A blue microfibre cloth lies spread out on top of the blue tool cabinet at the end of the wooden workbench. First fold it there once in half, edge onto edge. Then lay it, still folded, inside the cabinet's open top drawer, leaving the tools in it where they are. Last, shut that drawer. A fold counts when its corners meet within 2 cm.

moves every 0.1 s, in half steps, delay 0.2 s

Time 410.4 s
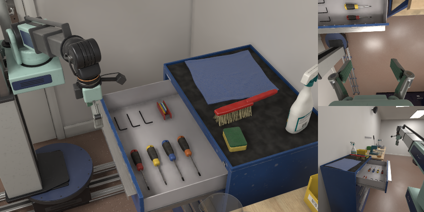C541 R451708484500600500534500406096e439661504

hold
R507502510
R520506528
R540512553
R558516579
R568520595
R574520602
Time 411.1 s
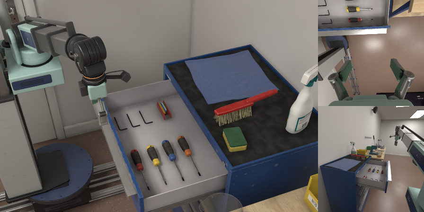C541 R457710492500600500534500406096e444662511

R574522602
R574522602
R574522602
R574520602
R574520602
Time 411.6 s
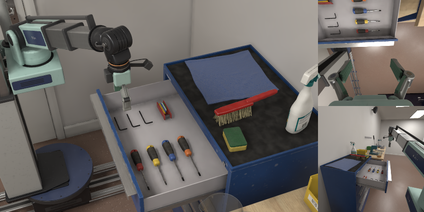C541 R475715516500600500534500406096e458667532

R574522602
R574522602
R574522602
R574522602
R574522602
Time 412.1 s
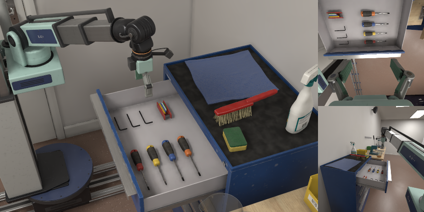C541 R491720538500600500534500406096e472671551

R574522602
R574520602
R574520602
R574520602
R574522602
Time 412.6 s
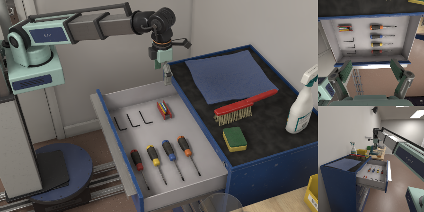C541 R506724558500600500534500406096e486675570

R575522604
R571520596
R564518588
R551514569
R537510550
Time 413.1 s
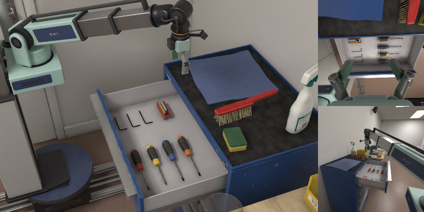C541 R524729581500600500534500406096e501679589

R521506529
hold
hold
hold
R502502499500500500460
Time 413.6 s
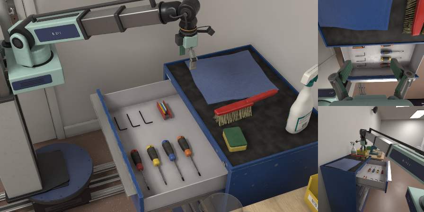C541 R527730586500600500534500406096e505680594

R513514494500500500460
R528528490500502500460
R549548482500504500500
R564564476500506500460
R573574473500506500465
R575578472500508500500
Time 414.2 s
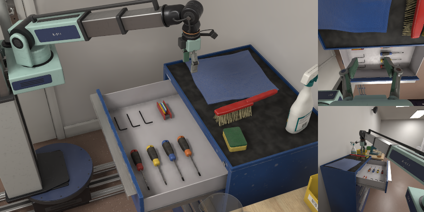C541 R533735584500600500533500405056e512686592

R573580473
R567582473500506500500
R551580475
R533574478
R517558485499502498500
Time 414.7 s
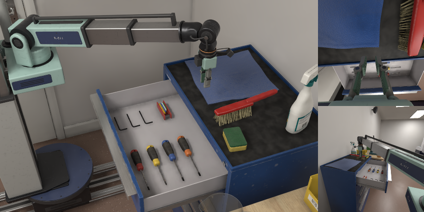C541 R549753578499600500528500404024e527701586

R507540490
R503522495
hold
hold
hold
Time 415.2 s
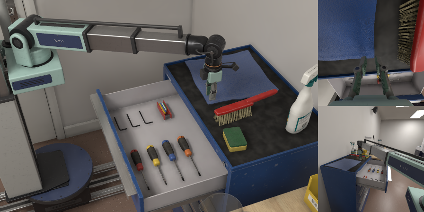C541 R552763575500600500527500404024e529709584

R500500500
R500504500
R501510502
R501514502
R501514502
R500514500
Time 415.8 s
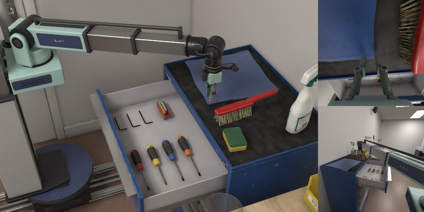C541 R552765575500600500527500404024e529710584

R500514500
R500514500
R500514500
R500514500
R500514500
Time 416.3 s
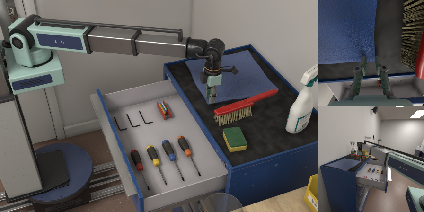C541 R552768575500600500527500404024e528713584

R500514500
R500514500
R500514500
R500500500
hold
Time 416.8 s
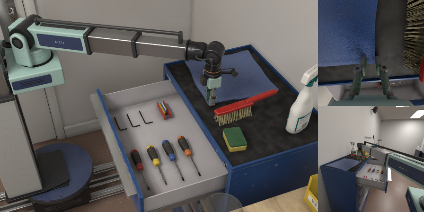C541 R552770575500600500527500404024e529715584

hold
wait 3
R500502500500500500490
R500502500500500500490
R500504500500500500490
hold
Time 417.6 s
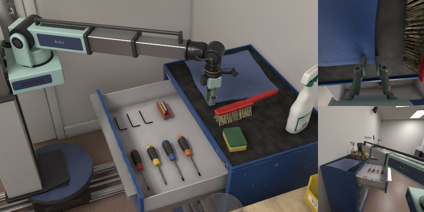C541 R552770575500600500527500404024e528715584

R502504499500500500493
R502506499500500500493
hold
hold
hold
hold
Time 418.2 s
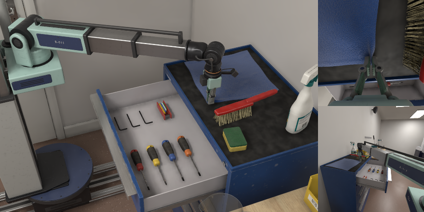C541 R552770575500600500527500404005e529715584

hold
hold
R500506500
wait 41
R506490513
R512470528
R519444553
R525426572
R527426590
R527434603
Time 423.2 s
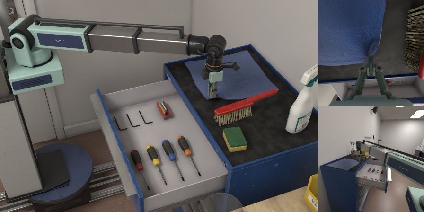C541 R555760585500600500527500404005e531708591

R517448612
R503458615
R483472617
R464484616
R444494609
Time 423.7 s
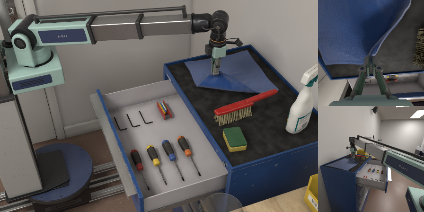C541 R557750609500600500527500404005e533698612

R427502602
R414510593
R407518584
R413524574
R425528565
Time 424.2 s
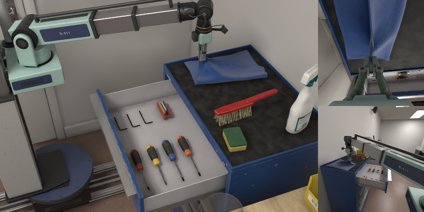C541 R542751629500600500527500404005e518699632

R445526549
R464520533
R482510518
hold
hold
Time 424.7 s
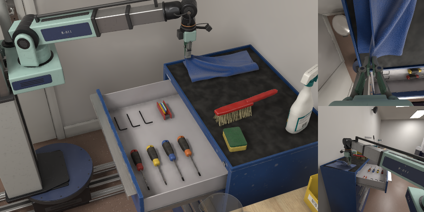C541 R530756639500600500527500404005e506703640

hold
R501510504
R502524506
R501542510
R501554512
R501552512
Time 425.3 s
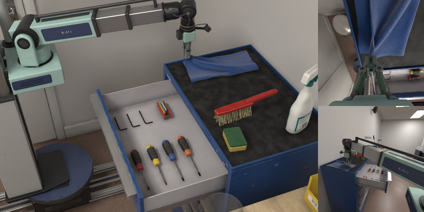C541 R531759640500600500527500404005e506706641

R502542508
R501524504
R501512502
hold
hold
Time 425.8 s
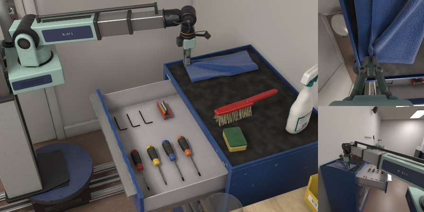C541 R531768642500600500527500404005e506713643

hold
R500500500498500501519
hold
hold
hold
R499498498
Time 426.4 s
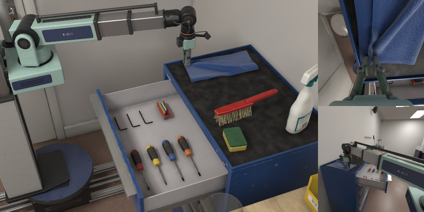C541 R531768642500600499527499404024e506714643

R500486500
R502468501
R511450503
R521440502
R530446502
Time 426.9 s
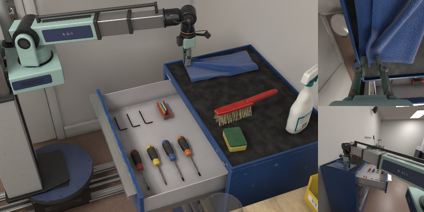C541 R531764642500600499527499404024e507710643

R529458500
R521476500
hold
hold
hold
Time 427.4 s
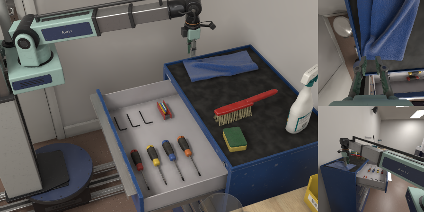C541 R536755643500600499527499404024e512702644

hold
R521498502
R545494504
R579488507
R602486509
R617482511502500499500
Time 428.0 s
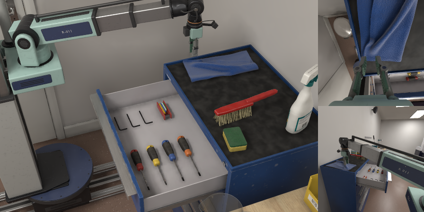C541 R541754643500600499527499404024e519701644

R624482511
R624484513
R622486513
R622492513
R622496513
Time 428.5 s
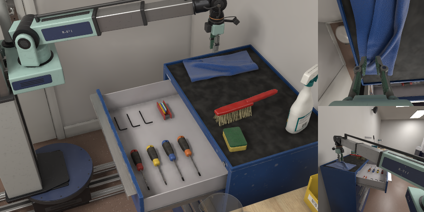C541 R567751645500600500527500404024e545698645

R621506516
R619512518
R611516517
R597514514
R574510510
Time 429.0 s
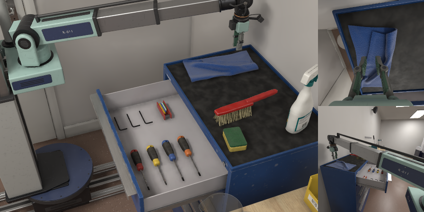C541 R593751648500600500527500404024e571698648

R550506507
R526504503
hold
hold
hold
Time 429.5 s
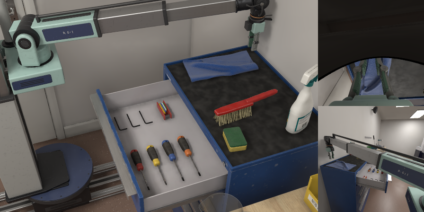C541 R606753650500600500527500404024e582699649

R495510497502508499500
R492524494502516501500
R485544492504528501500
R483558490504534501500
R485564492502528499500
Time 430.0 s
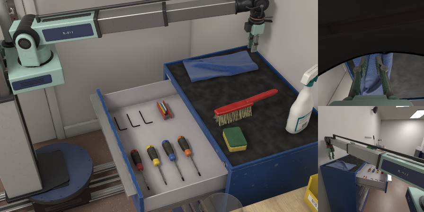C541 R605758649500600502516502401024e581702648

R492558494502516499500
R497540497
R499520498500502500500
hold
hold
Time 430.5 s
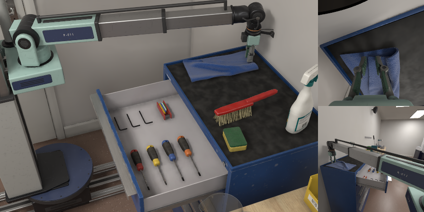C541 R603767648500600503506503400024e578712646

R501500502
R501504502
R499510502
R500514500
R500514500
R500514500
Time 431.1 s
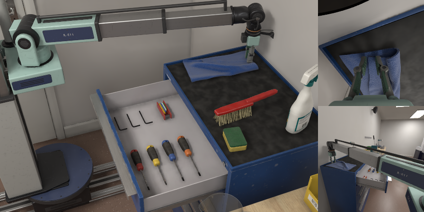C541 R603768648500600503506503400024e578713646

R500514500
R500500500
hold
hold
hold
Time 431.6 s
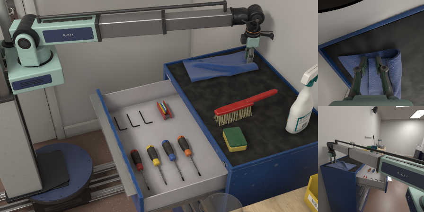C541 R603769648500600502506502400024e578714647

hold
hold
R500502500501500502476
hold
hold
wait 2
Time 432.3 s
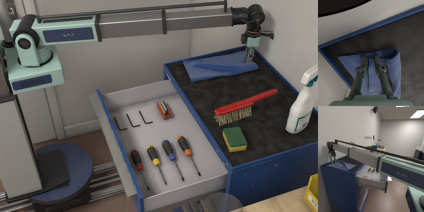C541 R603769648499600503506503400004e579714646

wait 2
R499490504501494498500
R496478509501486496500
R495460518500474492500
R495448526499468488500
R495446541499468490500
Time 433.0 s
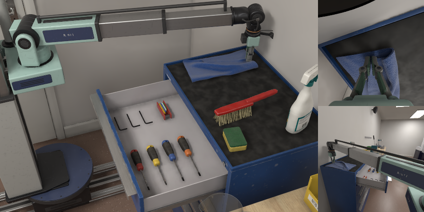C541 R603767649501600503511503401004e577711648

R495456555500476492500
R495468570499486496500
R496478574
R497486561500498500500
R499494542
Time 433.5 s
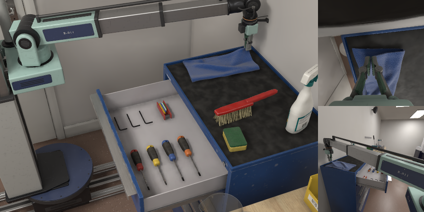C541 R602757660507600503529501404004e573703659

R500498523
hold
hold
hold
hold
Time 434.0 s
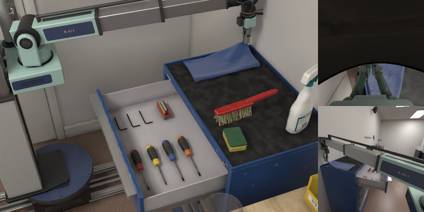C541 R602756667506600503529501404004e573702664

hold
R501510504501498498500
R501522512501496496500
R502542520501492496500
R501552527500492494500
R501552525
R501542518
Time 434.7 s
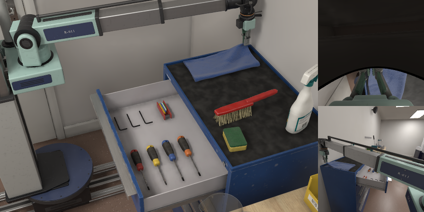C541 R602762670509600503533500405004e572708666

R501526510
hold
hold
hold
R500500500500500500530
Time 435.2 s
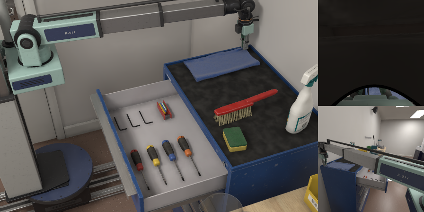C541 R602767672510599503534500406004e572713668

hold
hold
hold
hold
hold
R500490500
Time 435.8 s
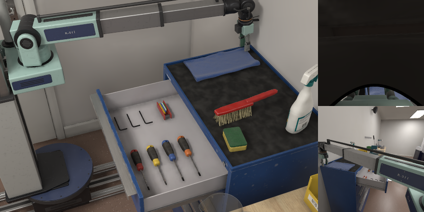C541 R602767672510599503534500406034e572713668

R498474501
R499456498
R503442489
R512444468
R521454442
R524470431
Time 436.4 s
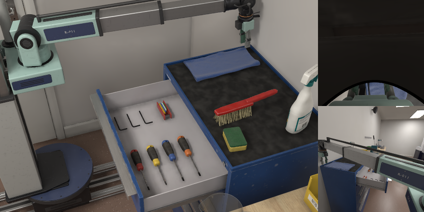C541 R602760671510599503534500406034e572705666

R523482435
R516490454
hold
hold
hold
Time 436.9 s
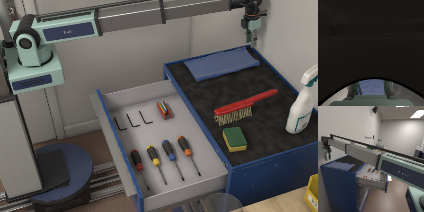C541 R607754659510599504534500406034e576701656

hold
R493508496499500502500
R483518492498500507500
R469534486496500509500
R462544484497500511500
R460552482496500514500
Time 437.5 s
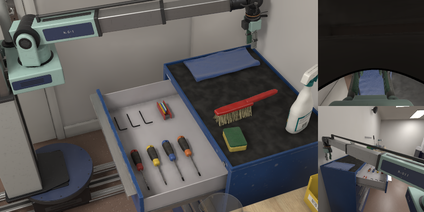C541 R605756658508600503534500406034e576703655

R467554485495500512500
R479550491
R489542497
R496526499
R500512500
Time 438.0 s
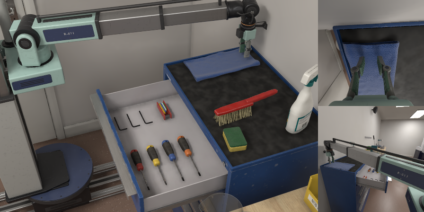C541 R598767655500600500534500406034e573713654

hold
hold
R500502500501500502490
R500504500501500502490
R500504500501500502490
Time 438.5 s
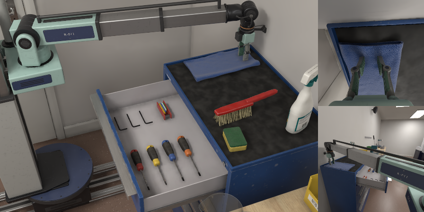C541 R598769655500600500534500406033e573714654

R500506500500500500490
R500506500500500500490
R500506500500500500490
R501504502500500500493
R501504502500500500493
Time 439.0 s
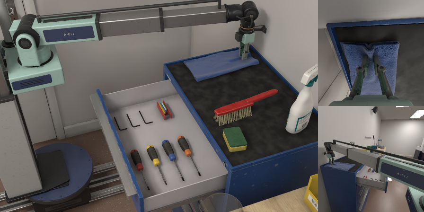C541 R598769654500600500534500406014e573714654

R501504502500500500495
hold
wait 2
R496484499503498497500
R489458497504498493500
R477422492505500488500
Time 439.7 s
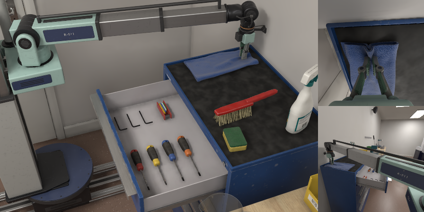C541 R598769654500600500534500406007e573713654

R468394488506500484500
R458382485507500481500
R453380482509500479500
R444384478509500479500
R437388476507500481500
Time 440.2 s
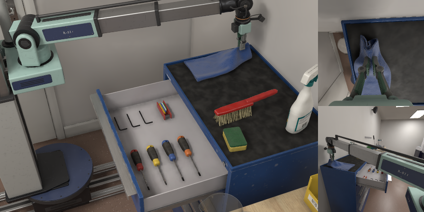C541 R592750653510599504534500406007e559695649

R432392473507500481500
R428394473507500481500
R426400467507500481500
R423406462508500483500
R420418452506498484500
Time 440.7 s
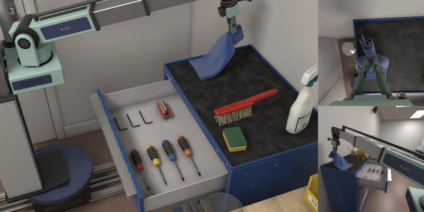C541 R577726647525596509534500406007e537676641

R415428443506498486500
R411440429504500486500
R410448424505500488500
R409452420505500488500
R409454420505500488500
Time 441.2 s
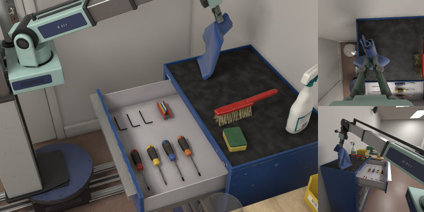C541 R557708633537592514534500406007e513665628

R408456418503500489500
R408458418503500489500
R413466412504500491500
R418474407506500490500
R426488398505500488500
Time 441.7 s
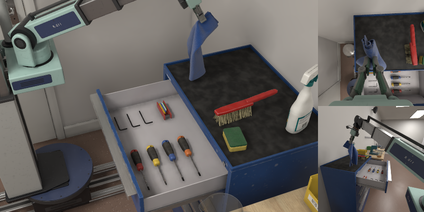C541 R537698616545588517534500406007e489660612

R430498393505500488500
R436504389503500489500
R437510387504500491500
R434516392504500491500
R428524400502500491500
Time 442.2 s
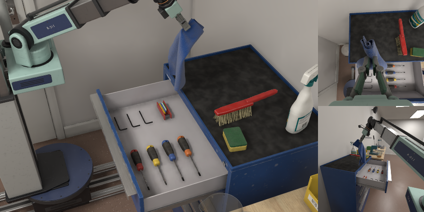C541 R523697595552583520534500406007e471662591

R418534415502500493500
R411544429
R403554442
R397560452
R394564457
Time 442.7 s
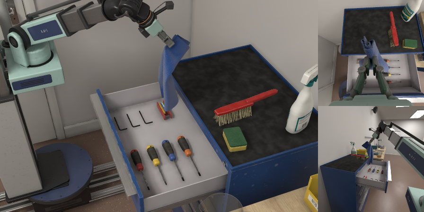C541 R503705574557580521534501406007e453671575

R393566460
R398570462
R405572465
R417576470
R428580473
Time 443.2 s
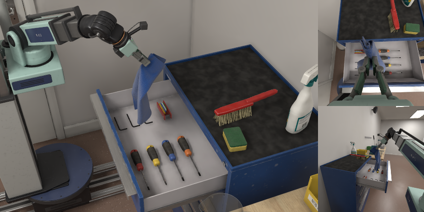C541 R482718566557579521534501406007e432684570

R443580481
R456574485
R470562490
R479548491
R486532496
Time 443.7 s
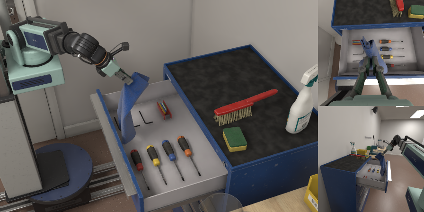C541 R469735562557580521534501406007e421698568

R491520496
hold
R499504498
hold
hold
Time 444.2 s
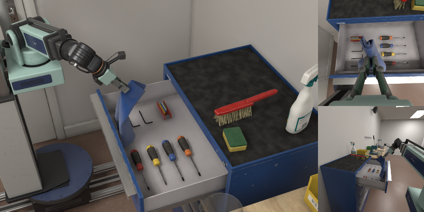C541 R466741561556580521534501406007e419702567

hold
hold
hold
R513512509499500498500
R532526518
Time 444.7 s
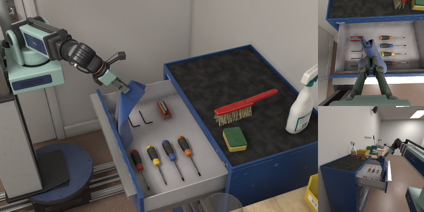C541 R466741560556580521534501406007e419702567

R558544527
R580556532
R591566535
R593572536
R591576535
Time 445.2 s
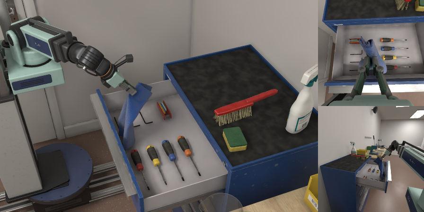C541 R477749565557580521534500406007e430710571

R588580533
R586584532
R583586530
R581588531
R577590530
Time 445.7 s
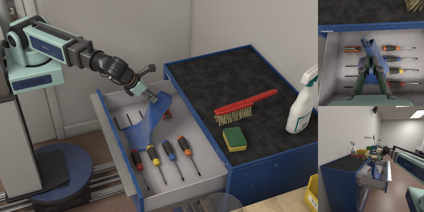C541 R497767572557580521534500406007e447724576

R572592527
R567590525
R563588524
R560584522
R554574520
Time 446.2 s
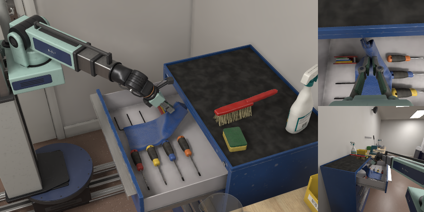C541 R513786578557580521534500406007e461741580

R549564517
R540552516
R535542513
R524532510
R516520506
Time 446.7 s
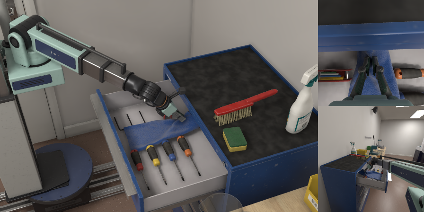C541 R525802582557580521534500406007e471753583

R509510504
hold
hold
hold
R500500500500500500540
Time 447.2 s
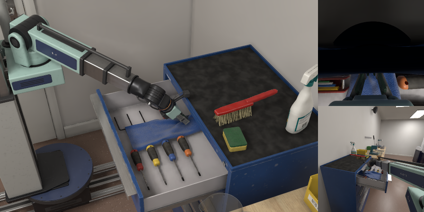C541 R527805583557580521534500406007e473755583

hold
hold
hold
hold
hold
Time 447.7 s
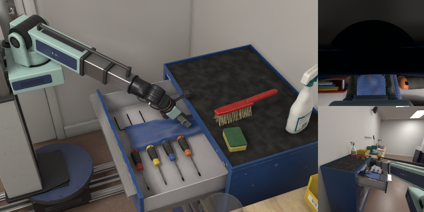C541 R527805583557580521534500406047e473755583

R498498499
R486484496
R473466491498500501500
R452442484497500505500
R438424478496500507500
R426416473496500514500
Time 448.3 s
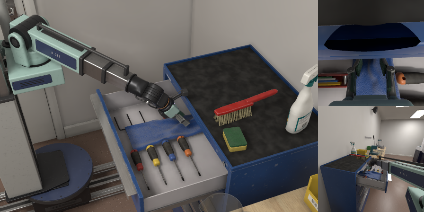C541 R523800582556580520534500406047e470750583

R419414471493500519500
R417416470492502523500
R416418468491502526500
R416420468491500527500
R414422468489500528500
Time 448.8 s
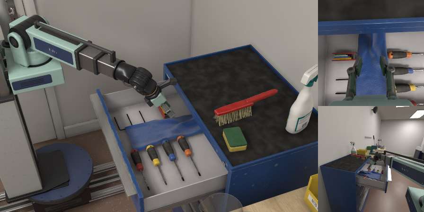C541 R506781576545588516534500406047e459731580

R409428465491500527500
R403436465491500526500
R398444462490500524500
R395450461490500524500
R393452460492500523500
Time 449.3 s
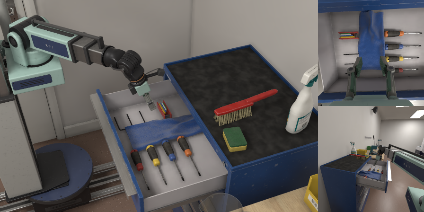C541 R485766568527596509534499406047e450714578

R395454459492500523500
R402458463494500523500
R414462468493500521500
R435472475494500516500
R456482483
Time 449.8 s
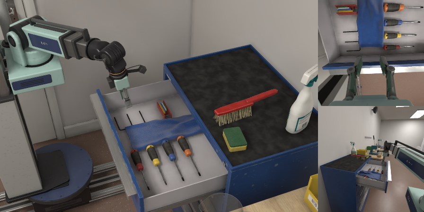C541 R463756561511599504534500406047e438705575

R477490492498500507500
hold
hold
hold
R502520499
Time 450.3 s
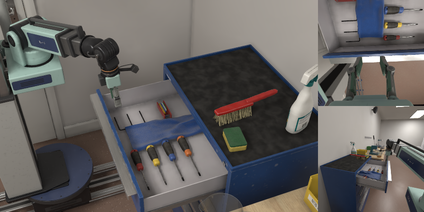C541 R457753559506600502534500406047e436703574

R502544499499500504500
R504576501498498507500
R504598501496498509500
R500612500
R496612499498500507500
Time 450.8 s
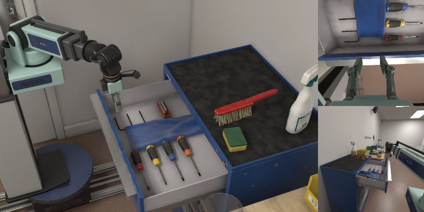C541 R458767559502600501534500406047e438712574

R491594498
R491572498
R495542497
hold
hold
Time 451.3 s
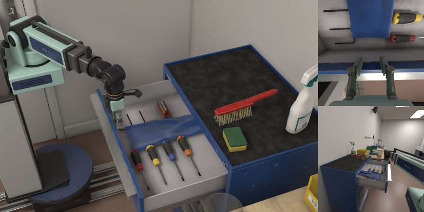C541 R457784558500600500534500406047e438727575

R500500500
hold
R498500501
R496500499
R491500498
R488500495
R486500496
R486500496
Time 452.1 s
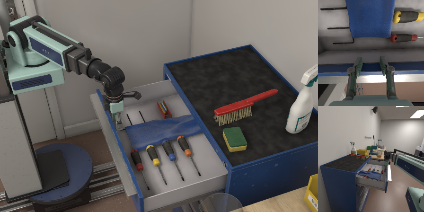C541 R456784558500600500534500406047e437728574

R486500496
R482500495
R482500495
R482500495
R482500495
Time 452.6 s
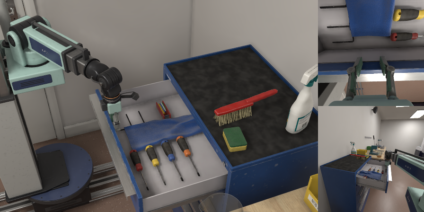C541 R453784557500600500534500406047e435728574

R482500495
R482500495500500500500
R482500495
R482500495
R482500495
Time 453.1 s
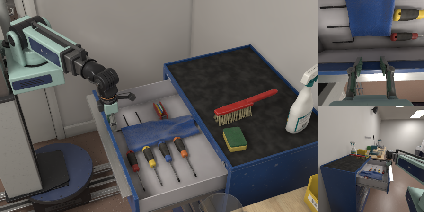C541 R450784556500600500534500406047e432728573

R482500495
R482500495
R482500495
R482500495
R484500494
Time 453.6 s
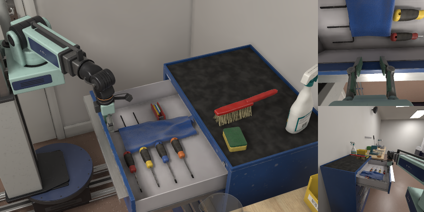C541 R447784555500600500534500406047e429728572

R482500495
R482500495
R482500495
R484500494
R482500495
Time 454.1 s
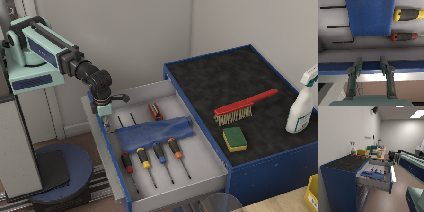C541 R444784554500600500534500406047e427728572

R479500493
R498500499500500500500
R498500501
hold
hold
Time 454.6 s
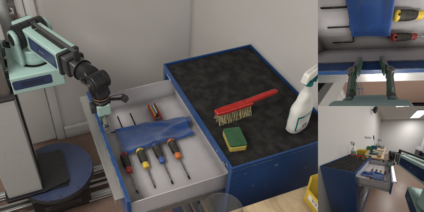C541 R444784554501600501534500406047e427728572

hold
hold
R515498510498500501490
R540498524500500500490
R575498543501500496487
R599502557504500491500
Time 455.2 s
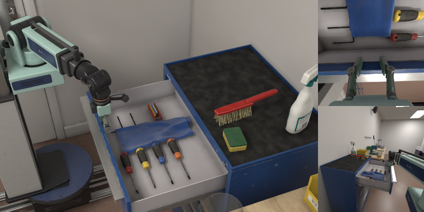C541 R447784555501600500534500406047e429728573

R611506568506500484500
R614510574507500481500
R613512576507500481500
R613514576507500479500
R613518576509500479500
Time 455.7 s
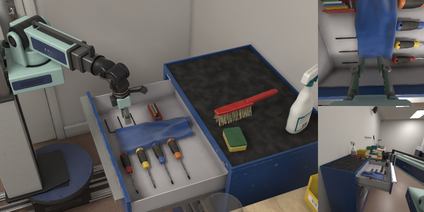C541 R470785569511599503534500406034e444729582

R612524574509500479500
R612532572507500481500
R609540569508500483500
R599542563506500484500
R587540557506500486500
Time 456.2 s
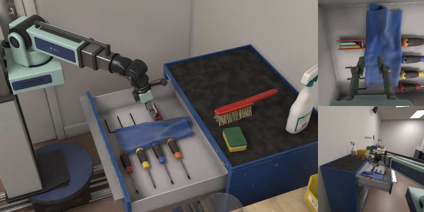C541 R494791585524597508534499406034e459735592

R564532542
R543522527502500493500
R523510514
R510504506
hold
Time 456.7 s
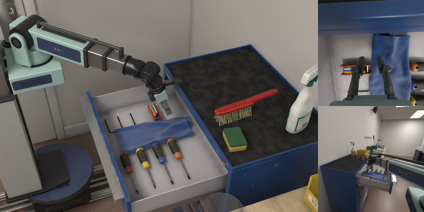C541 R508797594531595510534499406034e468741598

hold
hold
R512514499504506499490
R524528497506512498500
R530542496506514500500
R528542496506510500500
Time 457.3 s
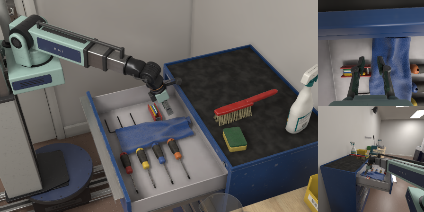C541 R509799594531594511532500405034e469743597

R518530497504506499500
R508516498
hold
hold
hold
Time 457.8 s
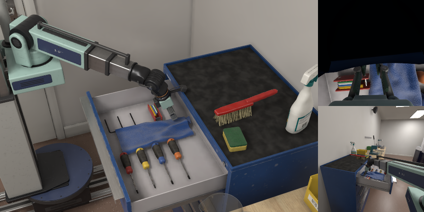C541 R514806593533594512526503404024e472748596

hold
R500504500
R500510500
R500514500
R500514500
R500514500
R500514500
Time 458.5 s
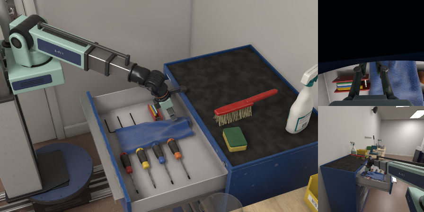C541 R514807593533594512526503404024e472750596

R500514500499500502500
R501514502
R500500500500500500500
R501498502
hold
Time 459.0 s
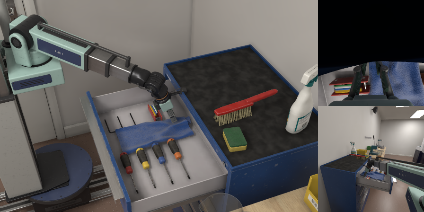C541 R514809593532594511526502404025e473751596

hold
hold
hold
R500502500501500502475
hold
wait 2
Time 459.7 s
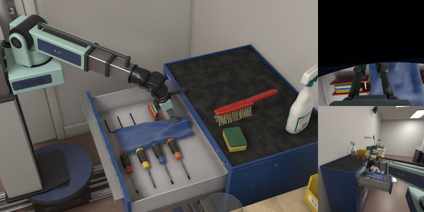C541 R514809593532594512526503404020e473751596

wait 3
R502496501501500498500
R502488499
R502478499502500493500
R502470499503500489500
R506466498504502486500
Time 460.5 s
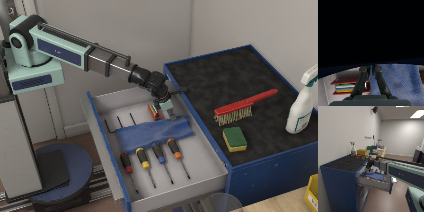C541 R514807593533594512526503404003e472750596

R510466497506502486500
R513472496506500486500
R512478499505500488500
R508488500
hold
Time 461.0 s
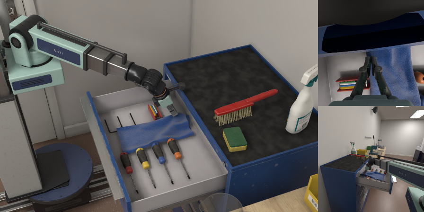C541 R516801593542589516526504404003e469746594

hold
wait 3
R502504499
R504510499
R508518500499498498500
R510524499
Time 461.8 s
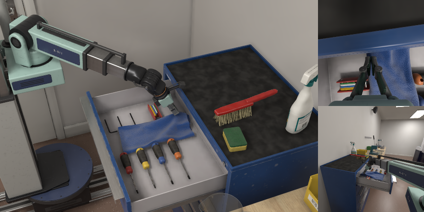C541 R517801593544588516526505404003e469747594

R510528499
R508530500
R506526500
R504520501
R504510499
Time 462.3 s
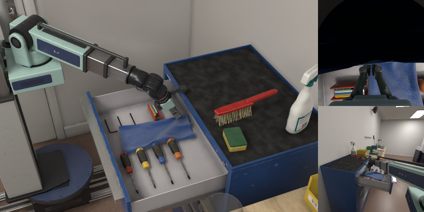C541 R518806593544588516527504404003e471752594

hold
hold
hold
R500500500500500500537
hold
hold
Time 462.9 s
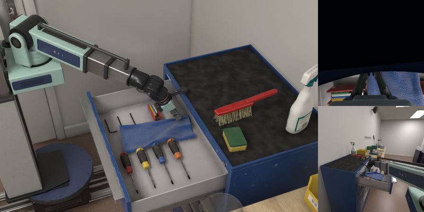C541 R519807592544588516527504404011e471753593

hold
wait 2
R498500501
R494492500
R489480497498500501500
R479466498499500502500
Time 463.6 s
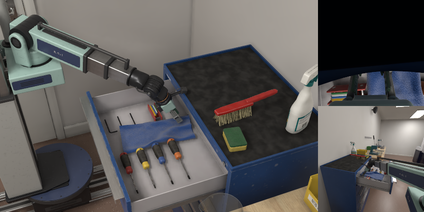C541 R519807592544588516527504404040e471752594

R471456500497500505500
R460456507495498512500
R454462513490496517500
R456472514490496517500
R466480512492498515500
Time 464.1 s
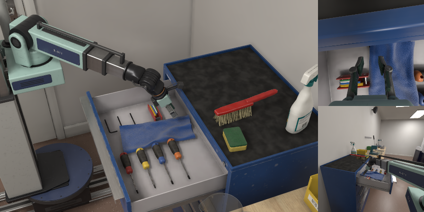C541 R511798594537592513528502404040e467744596

R479488506496498509500
hold
hold
hold
R486488494499498502508
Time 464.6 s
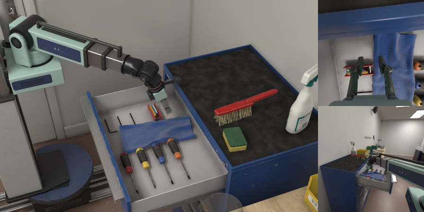C541 R507796595532594511529502404040e466740598

R468472484497498505500
R444450470494496510500
R425434461494494514500
R413428456492494517500
R408430455492494517500
R404438454492496517500
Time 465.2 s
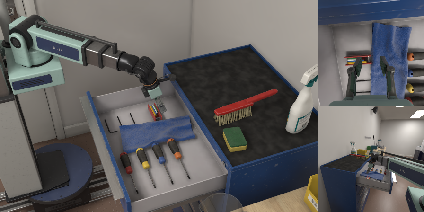C541 R497787590526596509532501405048e459730595

R399446452492498517500
R393456451494498516500
R389462452495500518500
R387464453495500518500
R389464452493500519500
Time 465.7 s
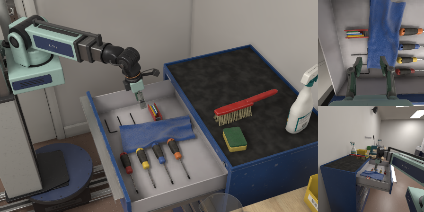C541 R475774580514599505534500406048e444720590

R398466456492500517500
R410472461494500514500
R431480470495500512500
R455488480
R476494488
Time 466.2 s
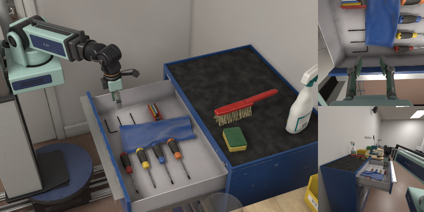C541 R451767570502600500534500406048e431714585

hold
R498498499
hold
hold
R485496485501500496460
R469492465504500491460
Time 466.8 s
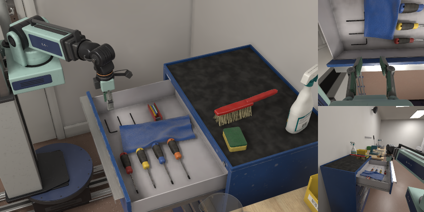C541 R448766569500600500534500406048e429713585

R446486440507500481460
R428484423509500474500
R417482411511500472468
R416484407512500470500
R430500406512500468500
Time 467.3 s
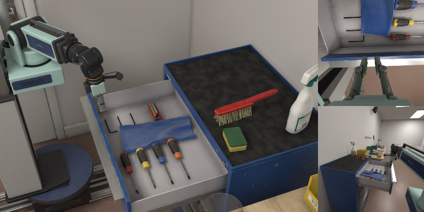C541 R436763556514599505534500406000e413712573

R446524405513500465500
R463548405513500465500
R474564408513500465500
R482576428509502473500
R491582455505502482500
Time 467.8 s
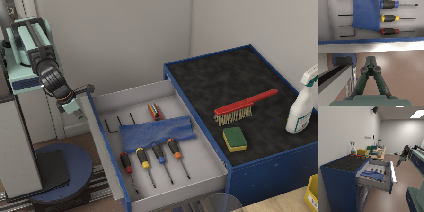C541 R425769536539591515535501406000e393720550

R501578483
R512568499
R523544508
R537522512
R549506519
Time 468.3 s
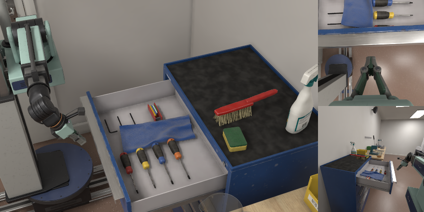C541 R425784530547587517534500406000e391734544

R560500522
R577500530
R598500537
R611500541
R611500541
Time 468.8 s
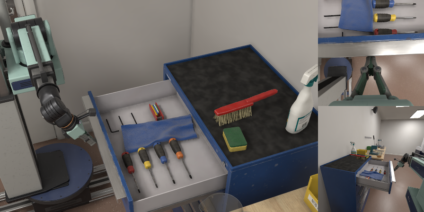C541 R439785535546587516534500406000e402735549

R609500542
R609500542
R611500541
R611500541
R609500542
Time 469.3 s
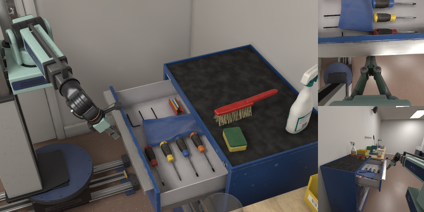C541 R460785543546587516534500406000e422735555

R609500540
R609500540
R609500540
R609500540
R609500540
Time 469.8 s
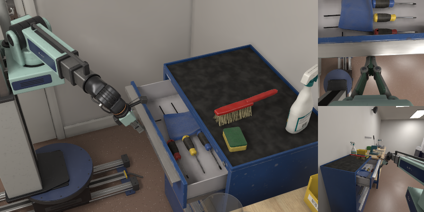C541 R484785552546587516534500406000e443735561

R605500539
R595500535
R581500529
R565500523
R546500516
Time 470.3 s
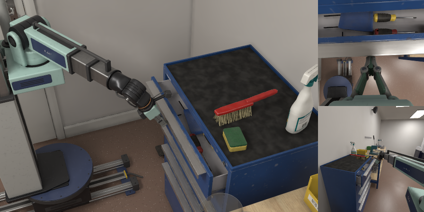C541 R508786560546587517534500406000e462735566

R530500510
R516500506
hold
hold
hold
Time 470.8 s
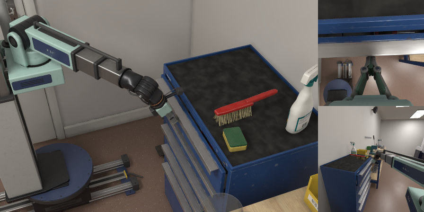C541 R515786563546587517534500406000e468735568

hold
R504500501
R509500504
R514500504
R516500506501500498500
R514500504
R512500505
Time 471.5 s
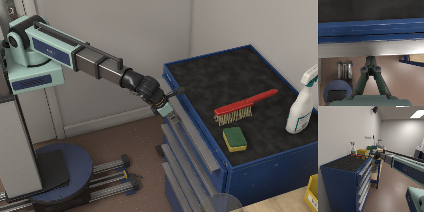C541 R517786563547587517534500406000e470735568

R512500505
R512498505
R514498504
R514498504
R516498506
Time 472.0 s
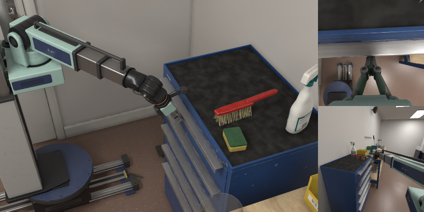C541 R519786564547587517534500406000e472735569

R521498507
R500500500
hold
hold
hold
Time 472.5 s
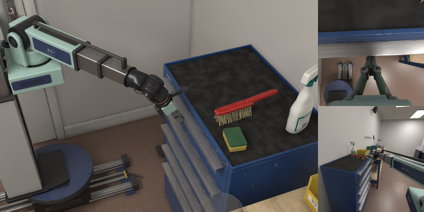C541 R519785564547587517534500406000e472735569

R502500501
hold
R495498497500498500540
R479496493500498500540
R456492483500500500540
R433486475500500500540
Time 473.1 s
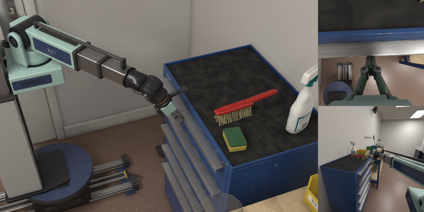C541 R517785564547587517535500406021e471735568

R421476470500500500540
R417466469500500500540
R421460470500500500534
R430460472
R444466478
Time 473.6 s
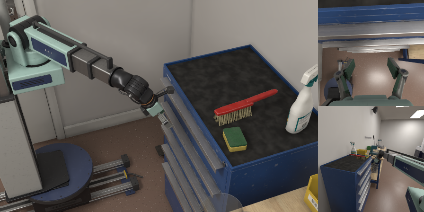C541 R502780558547587517534500406095e456730564

R460474484
R477484492
hold
hold
hold
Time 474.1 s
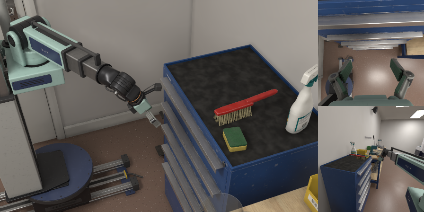C541 R493774555547587517534500406095e448726562

hold
hold
hold
hold
hold
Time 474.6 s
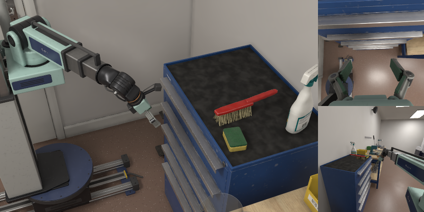C541 R494774555547587517534500406095e448726562

hold
hold
hold
hold
hold
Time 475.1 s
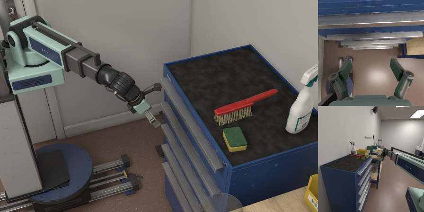C541 R494774555547587517534500406095e448726562

done
